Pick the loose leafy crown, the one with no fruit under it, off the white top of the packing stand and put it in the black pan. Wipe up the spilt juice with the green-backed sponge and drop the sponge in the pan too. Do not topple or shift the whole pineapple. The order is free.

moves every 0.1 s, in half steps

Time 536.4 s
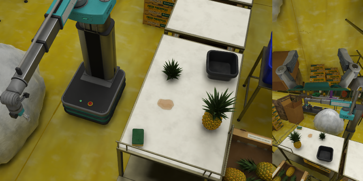C556 R358858446500600500595500468070e363809471

hold
R508500499500496500500
R520500498500488500500
R540500497498474502500
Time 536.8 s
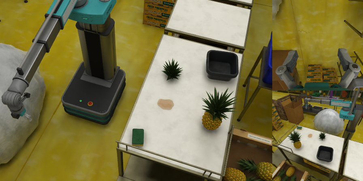C556 R361858446500600500597500475070e365809470

R561500495496460504500
R579498494496450504500
R591500491498442506500
R595500489498438506500
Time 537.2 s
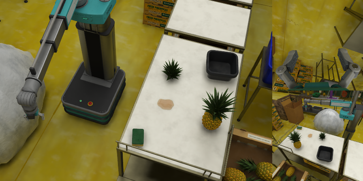C556 R379858444496600496599504514070e381809471

R597498491496436506500
R599498491496436506500
R597498491498438506500
R597498489498438506500
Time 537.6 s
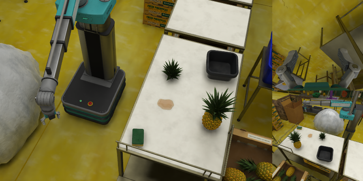C556 R401858442495600492580509559070e401809471

R597498489497436508500
R597498491497436508500
R597498491497438508500
R597498489497438508500
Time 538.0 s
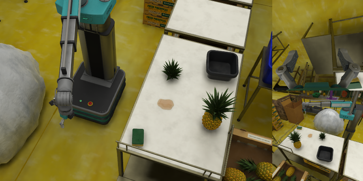C556 R422858441493599487543515589070e420809472

R601498490497436508500
R599498489497436510500
R597498491497436510500
R599498489497438510500
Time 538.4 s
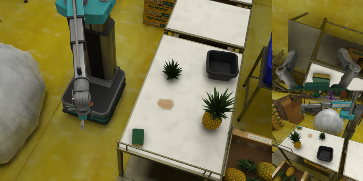C556 R444857439493598482495518598070e440809472

R599498489495438510500
R599496491495436512500
R597496491497438512500
R597496489497440512500
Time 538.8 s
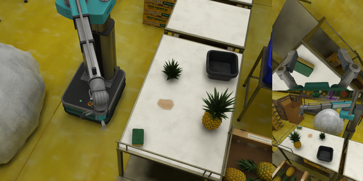C556 R466857437494597476449517584070e459809472

R599498489497438514500
R603498490497438514500
R603496490495438514500
R601496490495438516500
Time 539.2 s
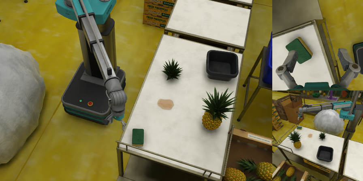C556 R489856435496596471414512550070e478809472

R601496490495438516500
R595496491495442514500
R583498492495450514500
R561498495497462510500
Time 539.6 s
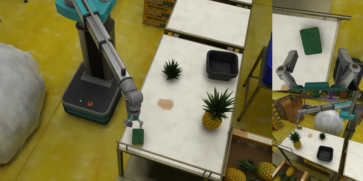C556 R508856433498594466401502511070e496809471

R538498497498476506500
R518496497500488502500
R506498500500496500500
hold
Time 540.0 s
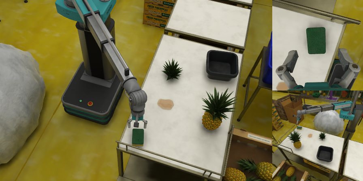C556 R512855433499594466400500503070e501809471

hold
hold
hold
hold
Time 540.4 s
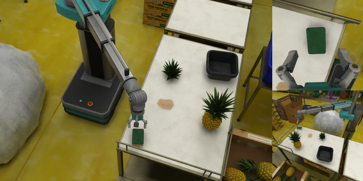C556 R512855433499594466400500503070e500809471

hold
hold
R506498504
R511498509500500502500
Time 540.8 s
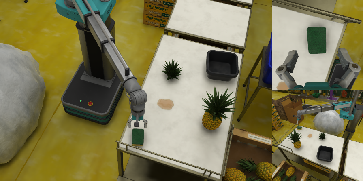C556 R513855433499594466400500503070e501809472

R511500509
R508500507
hold
hold
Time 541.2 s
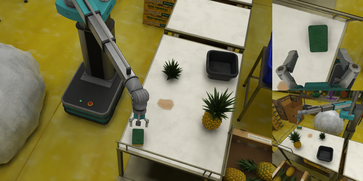C556 R514855435498594466400499503070e503810473

hold
R500502500
R500512500e498512500
R500526500e498526500
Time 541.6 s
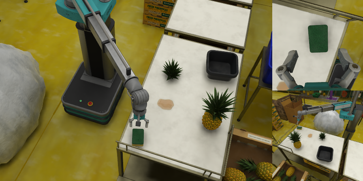C556 R514857435498594466400500503070e503811473

R500540500e498538498
R500552500e498544496
R500556500e498544494
R500556500e498544496
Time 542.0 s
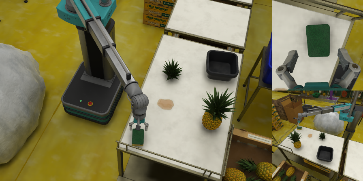C556 R514867434499594467400500503070e503820472

R500556500e498544498
R500554502e500542500
R500554502e500544500
R500554500e500544500
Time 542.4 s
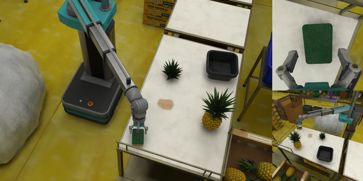C556 R514877435498594467400500503070e503830472

R500556500e500544498
R500554500e500544498
R500548500e500544502
R500536500e500538504
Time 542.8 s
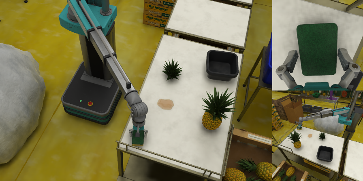C556 R514887434498594466400500503070e503840472

R500518500e500520504
hold
hold
R500498502500500500473
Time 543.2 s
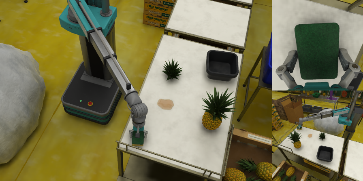C556 R514888434498594466400500503070e503842473

hold
R500500500
hold
hold
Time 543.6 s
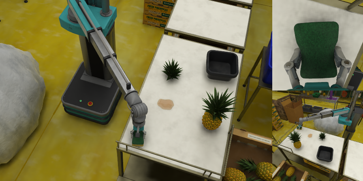C556 R514888435498594466400499503051e503842473

hold
hold
R500502498500500500496
R500502500
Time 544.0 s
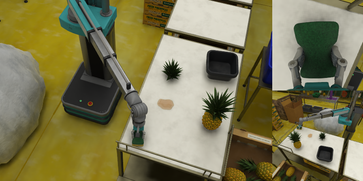C556 R514888435498594466400499503044e503842473

R503502508500502498500
R507502519500506498500
R510500531500510500500
R515500543500512500500
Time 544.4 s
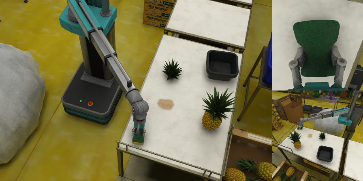C556 R515888439497594465400500509043e504842477

R518500554502512500496
R518502558502514500509
R518500559502514500500
R520500560500514500500
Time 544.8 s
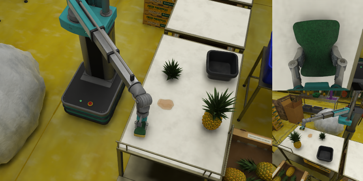C556 R519888451494594466402500519045e508842487

R520502560500514500497
R520502560502514500500
R520502560502514500500
R520500560500514500500
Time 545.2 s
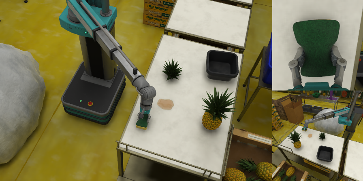C556 R522888464490594467404500529044e512842499

R518500559500514498500
R518500559502514498500
R518500559502514500500
R520502560502514500500
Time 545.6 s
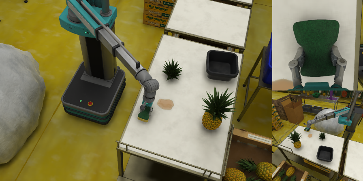C556 R526888476487594468408500539044e516842510

R522502558502512500500
R528500550502510500500
R543500543
R554502532500500500500
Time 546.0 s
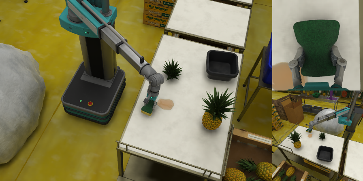C556 R533888487485594469410500544044e522842519

R558502522500496500500
R559502517502494498500
R561500515502492498500
R561500513500492500500
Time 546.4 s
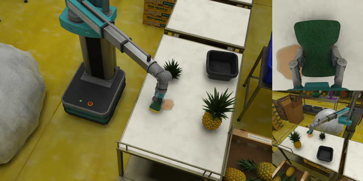C556 R545888490486594468408500540044e533842523

R561502513500492500500
R563502513502492498500
R561500513502492498500
R563500513500494498500
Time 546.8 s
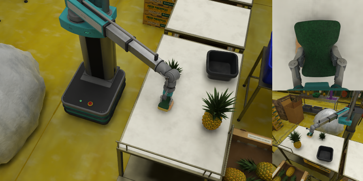C556 R557888493488594468406500534044e544842525

R561502515500494500500
R557502514500492500500
R551502512
R542500507500496498500
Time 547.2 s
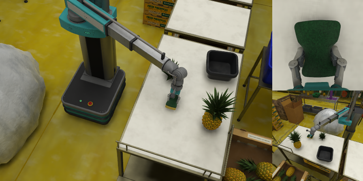C556 R568888496489594467405500531044e554842528

R530502506
R520502504
hold
R506502500
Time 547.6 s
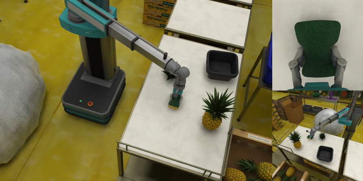C556 R571888497490594467405500530044e557842528

hold
hold
R504500500
R504492500e500490500
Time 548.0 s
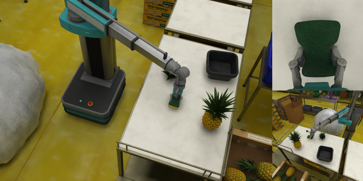C556 R571888497490594467405500530044e557842528

R502480500e500478500
R502466500500498500500e500466498
R500454500e500460500
R500444500e500456502
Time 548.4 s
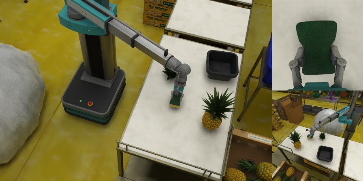C556 R572880497490594466404500529043e557836529

R500444500e500456504
R500444500e500456502
R498442500e500456502
R498444500e500458500
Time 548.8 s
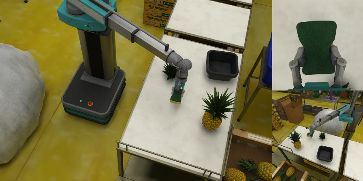C556 R572870497490593465404500529043e557826529

R500446500504500498500e500456498
R500446500e500458498
R500444500e500456500
R500444500e502456500
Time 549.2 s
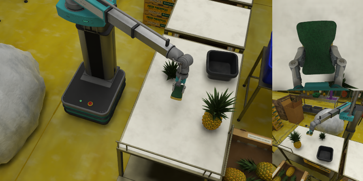C556 R572860497490593466404500529043e557815529

R500446500e500458500
R500446500e500458500
R500446500e500456500
R500452500e500458498
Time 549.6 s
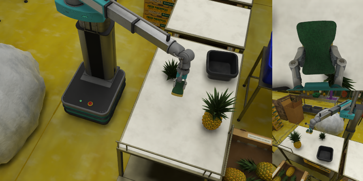C556 R572850497490594466404500529043e557805529

R500462500e498462496
R500478500e500478496
hold
R500502500
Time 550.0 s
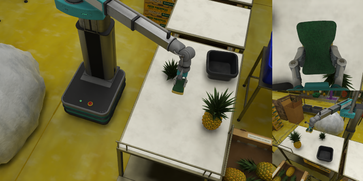C556 R572846497490594467404500529043e557800528

hold
hold
R509500509500496500500
R525500518500492500500
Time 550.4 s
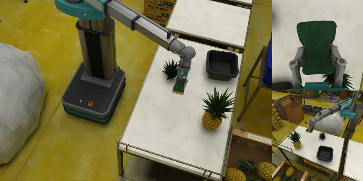C556 R573846498491594467404500527043e558800529

R542500531500488500500
R557500542500482500500
R572500556500476500500
R578500560500474500500
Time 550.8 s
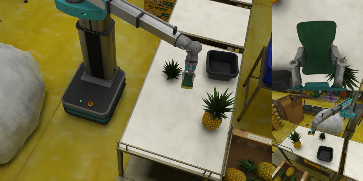C556 R587846508496594466401500513043e566800537

R582500562500472500500
R584500562500472500500
R583500564500472500500
R585500567500472500500
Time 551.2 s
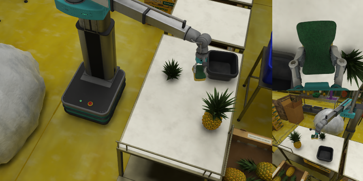C556 R605846523503594466400499491043e580800550

R585500565500472498500
R583500564500472498500
R582500562500474500500
R583500564500474500500
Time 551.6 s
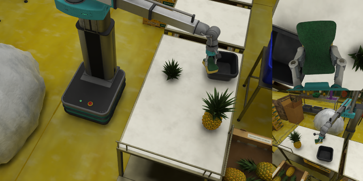C556 R623846537510594467404500471043e594800562

R584500562500474500500
R582500562500474500500
R582500562500474498500
R580500562500474498500
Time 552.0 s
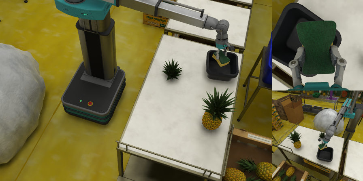C556 R641846551516594470412500452043e608800573

R572500556500476500500
R563500547500480500500
R542500531500488498500
R523500518500494498500
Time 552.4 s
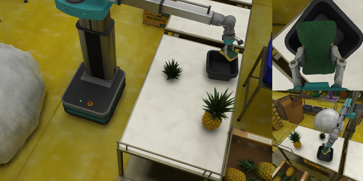C556 R653846561520594472419500442043e619800581

R509500509502496500500
hold
R500500500500500500500
hold
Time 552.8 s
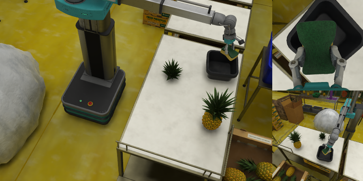C556 R654846561520594473419500441043e620800582

hold
R500500502
R500500506
R502498506
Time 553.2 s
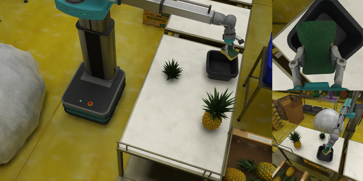C556 R654846562520594472419500441043e620800583

R502498504
R500500502
hold
hold
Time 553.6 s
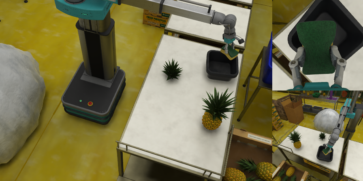C556 R654846563520594472419500441043e620800583

hold
hold
hold
hold
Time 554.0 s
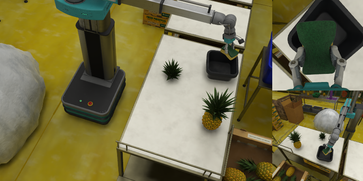C556 R654846563520594472419500441043e620800583

hold
R500502500
R500512500e500512500
R500524500e500526500
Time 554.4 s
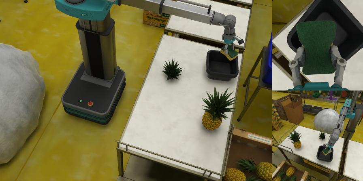C556 R654848563520594472419500441043e620801583

R500536500e500536500
R500548500e500540498
R500556500e502544496
R500556498e502544496
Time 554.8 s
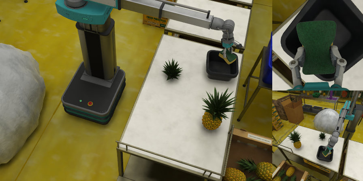C556 R654857563519594473419500441043e620810583

R500554500e500544498
R500554500e500544500
R500552500e500544500
R500554500e498544500
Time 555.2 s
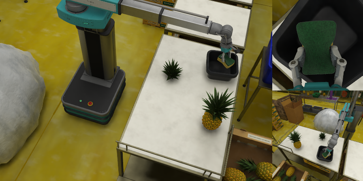C556 R654867562519594473419500441043e621820583

R498554500e498544500
R498552500e498544500
R500552500e500544500
R500554500e500544500
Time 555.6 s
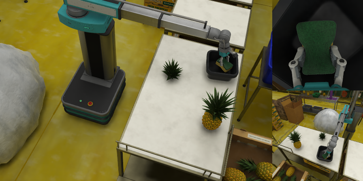C556 R654877562520594473419500441043e620830583

R500550500e500544502
R500542500e498542504
R500528500e498530504
hold
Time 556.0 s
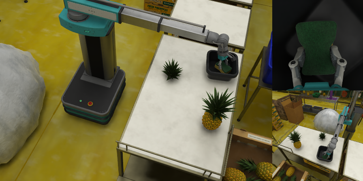C556 R654885562520594472419500441043e620839583

hold
hold
hold
R500500500500500500526
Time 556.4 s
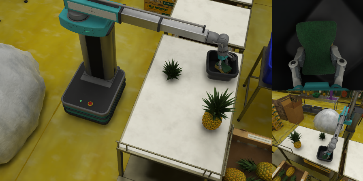C556 R654885562520594472419500441043e620839583

hold
hold
hold
hold
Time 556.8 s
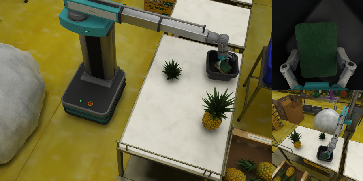C556 R654885562520594472419500441066e620839583

hold
hold
hold
R500498500
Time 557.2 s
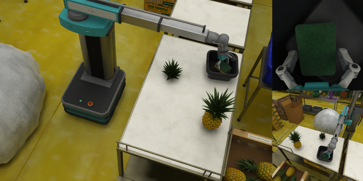C556 R654885562520594472419500441069e620839583

R500490500e498490502
R498474500e498476502
R498458500e498462502
R500446500e498456504
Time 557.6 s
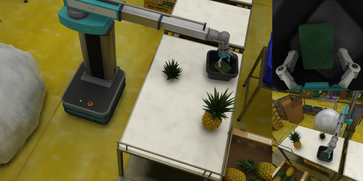C556 R654878562520594472419500441069e620834583

R500440500e496456506
R500444500e496456504
R500444500e498456502
R500444500e498456500
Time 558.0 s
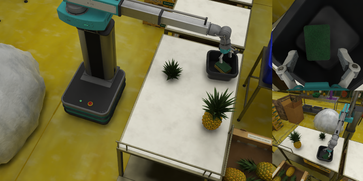C556 R654868563521593471419500441069e620824584

R500448500e498456500
R500458500e502458496
R498476500e500474496
hold
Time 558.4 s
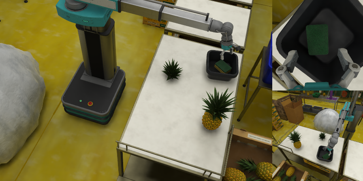C556 R654861563520594472419500441069e620815583

R500502500
hold
hold
R488498497498500498500
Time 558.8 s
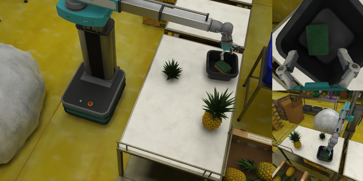C556 R654862563520594472419500441069e620816583

R474496494496502496500
R451492490490504493500
R433488485487504491500
R419486484485504491500
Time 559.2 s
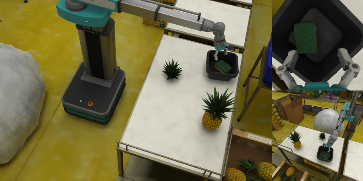C556 R642860560525590465418500443069e608816584

R411484481485504489500
R405482481483504489500
R403480479483504489500
R403480479483506489500
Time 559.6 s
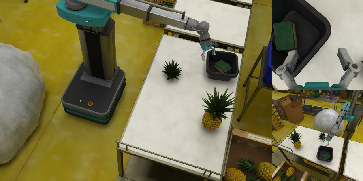C556 R621856555531582453416501445069e585816586

R403478481481506489500
R407478481481506491500
R407478481483508491500
R407478481485508491500
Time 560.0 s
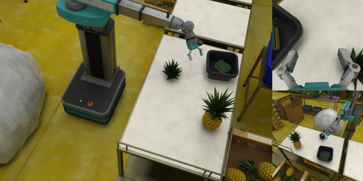C556 R600851550535573441413501450069e563816589

R405480479484508493500
R403482479486508495500
R405484481488508495500
R415488484492508495500
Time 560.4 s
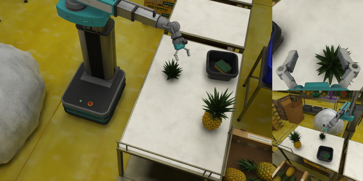C556 R579848546534565433411500455069e543816589

R429490487494506496500
R451492488494504500500
R470496494496504500500
R490498497
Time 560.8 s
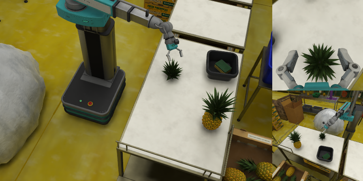C556 R570846544533563430409500458069e532816590

R498498500
R500500500
hold
hold
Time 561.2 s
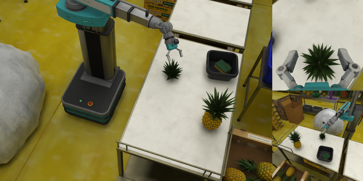C556 R570846544533563430409500458069e532816590

hold
R500500500500504500500
R498500502500510500500
R496500504500516500500
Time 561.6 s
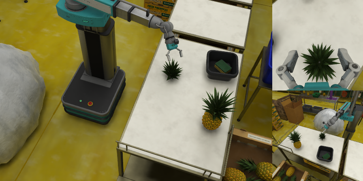C556 R570846544529563428407500463069e533816590

R496500504500522502500
R496500504500526502500
R494500502500528500500
R494500504500528500500
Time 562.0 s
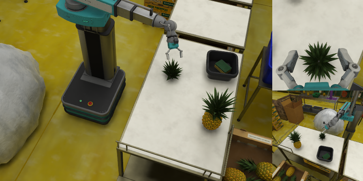C556 R568846544514563424402500481069e538816592

R496500504500526500500
R498500502500518500500
R498500500500510500500
hold
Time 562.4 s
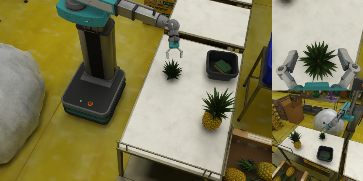C556 R568846545505563423400500493069e542816593

hold
hold
R500504500
R500518500e500518500
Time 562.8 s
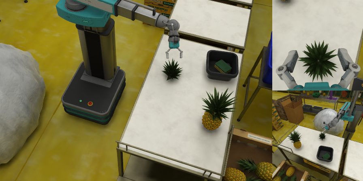C556 R568847545505563423400500493069e543816593

R500534500e500534500
R500546500e500542500
R500546500e500544500
R500538500e500540500
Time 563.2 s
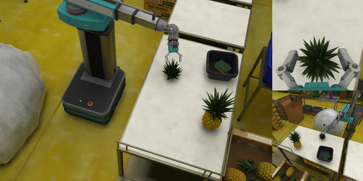C556 R568857545505563423400500493069e543825593

R500524500e500524500
hold
hold
hold
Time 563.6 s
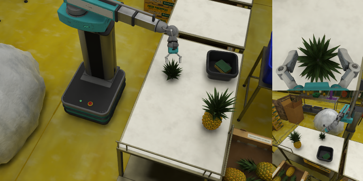C556 R568858545505563422400500493069e543828593

hold
R500498500500500500460
R498498500500500500460
R500500500500500500460
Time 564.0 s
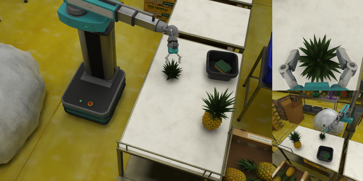C556 R568858545506563422400500493063e542828593

R498500500502500500460
R500500500500500500490
R500500500500500500490
R500500500500500500490
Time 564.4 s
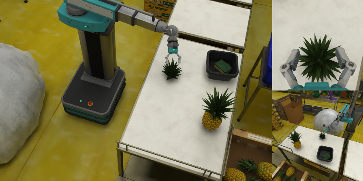C556 R568858545506563422400500493063e542828593

hold
hold
hold
hold
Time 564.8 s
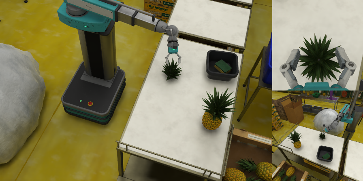C556 R568858545506563422400500493063e542828593

R500496498
R500486498e500484498
R500470500e500470500
R498454502e500460502
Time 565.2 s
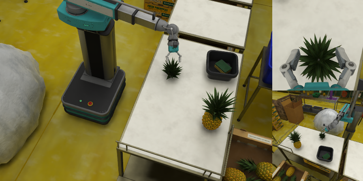C556 R568854545505563422400500493063e542824593

R498444502e500456504
R500442500e502456504
R500446500e502456502
R500448500e502456500
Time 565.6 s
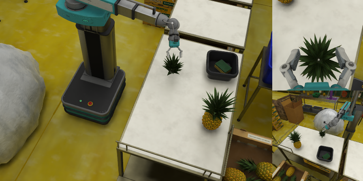C556 R568843545506562421400500493063e542814594

R500448500e502458500
R500446500e502456502
R500450500e500456500
R500458500e500456498
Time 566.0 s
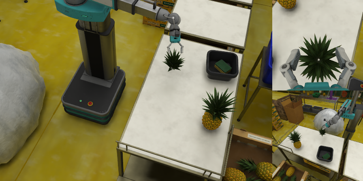C556 R568833545506562422400500493063e542804594

R498472500e500468496
hold
hold
hold
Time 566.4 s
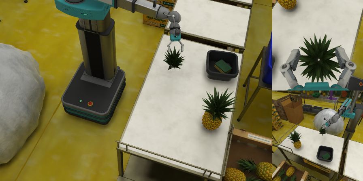C556 R568831545505563423400500493063e542800593

hold
R504498502
R508498501
R514500501
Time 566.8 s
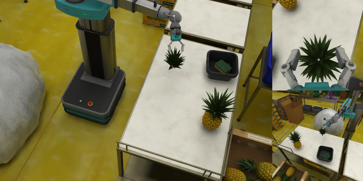C556 R569831545505563422400500493063e543800593

R518500501
R522498502500498500500
R526498502
R530500502500498500500
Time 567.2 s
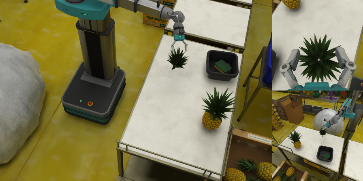C556 R574831545506563422400500492063e548800593

R536500503
R544500503500498500500
R550500504500496500500
R554500504500496500500
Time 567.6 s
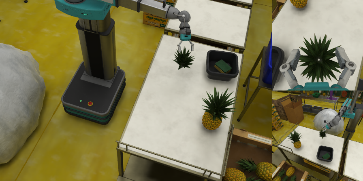C556 R584831546508563423401500490063e556800593

R558498504500496500500
R562498505
R566500505500498500500
R566500505500496500500
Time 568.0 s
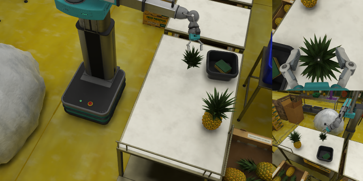C556 R598831547509563423401500488063e569800594

R566500505
R566498505500496500500
R568498503
R564500503500498500500
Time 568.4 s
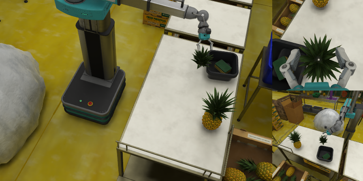C556 R613831548511563423401500486063e582800594

R562500505
R562498505500498500500
R562498505500496500500
R556500504
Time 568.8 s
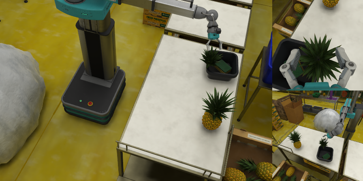C556 R627831550512563423401499484063e596800594

R550498504
R546498503500498498500
R540498503
R534500503
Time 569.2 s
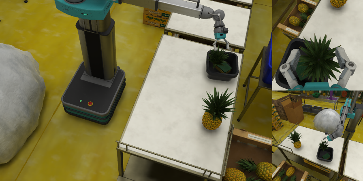C556 R637831550513563423401500483063e605800594

R528498502
R520498502
R514498501
R508498501
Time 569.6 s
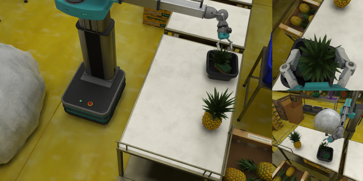C556 R641831551513563423401500483063e610800595

R504500500
hold
hold
hold
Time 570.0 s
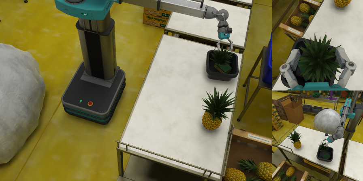C556 R641831551513563424401500483063e611800595

R500502500
R500514500e500516500
R500530500e500532500
R500544500e500540498
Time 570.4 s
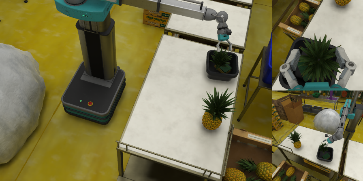C556 R641836551513563424401500483063e611804595

R500554500e500544496
R498554500e500544496
R498552500e500544498
R498552502e500542498
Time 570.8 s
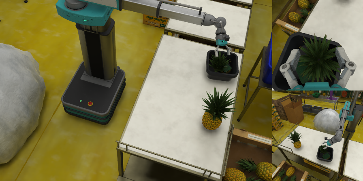C556 R641846551513564425401500483063e611814594

R500550502e500544500
R500546500e500544500
R500536500e500542504
R500520500e500526504
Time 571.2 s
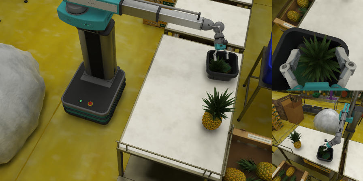C556 R641855551513563423401500483063e611823594

hold
hold
hold
hold
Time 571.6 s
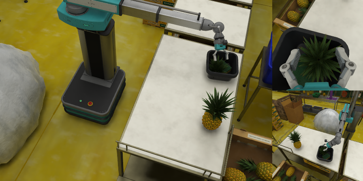C556 R641855551513563423401500483063e611824595

R500500500500500500514
hold
hold
hold
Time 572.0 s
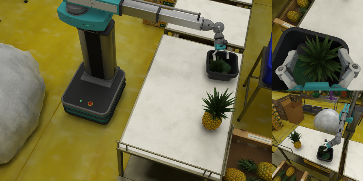C556 R641855551513563423401500483070e611824595

hold
hold
R500498500
R500488500e500488500
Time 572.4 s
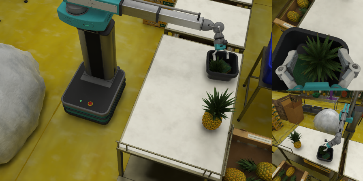C556 R641855551513563423401500483070e611824595

R500470500e500470500
R498454500e500458502
R498446500e500456502
R500444500e500456504
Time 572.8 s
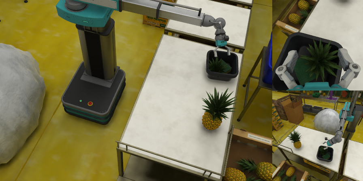C556 R641845551513562423401500483070e611816595

R500448500e500456502
R500458500e500456498
R500474500e500468496
hold
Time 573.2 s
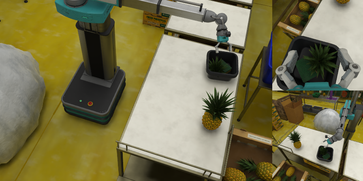C556 R641838551513563423401500483070e611807595

hold
hold
hold
hold
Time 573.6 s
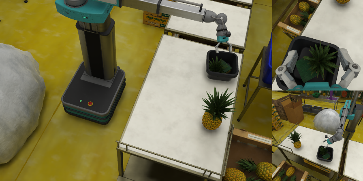C556 R641838551513563423401500483070e611807595

hold
hold
hold
hold
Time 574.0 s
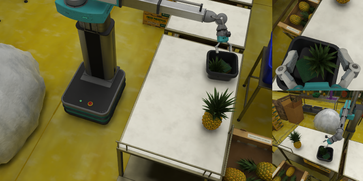C556 R641838551513563423401500483070e611807595

hold
hold
hold
hold
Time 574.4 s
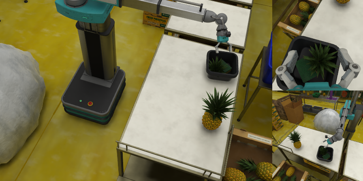C556 R641838551513563423401500483070e611807595

hold
hold
hold
hold
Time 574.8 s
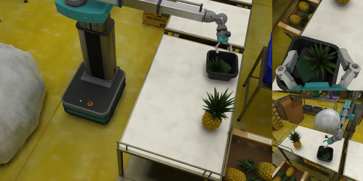C556 R641838551513563423401500483070e611807595

done
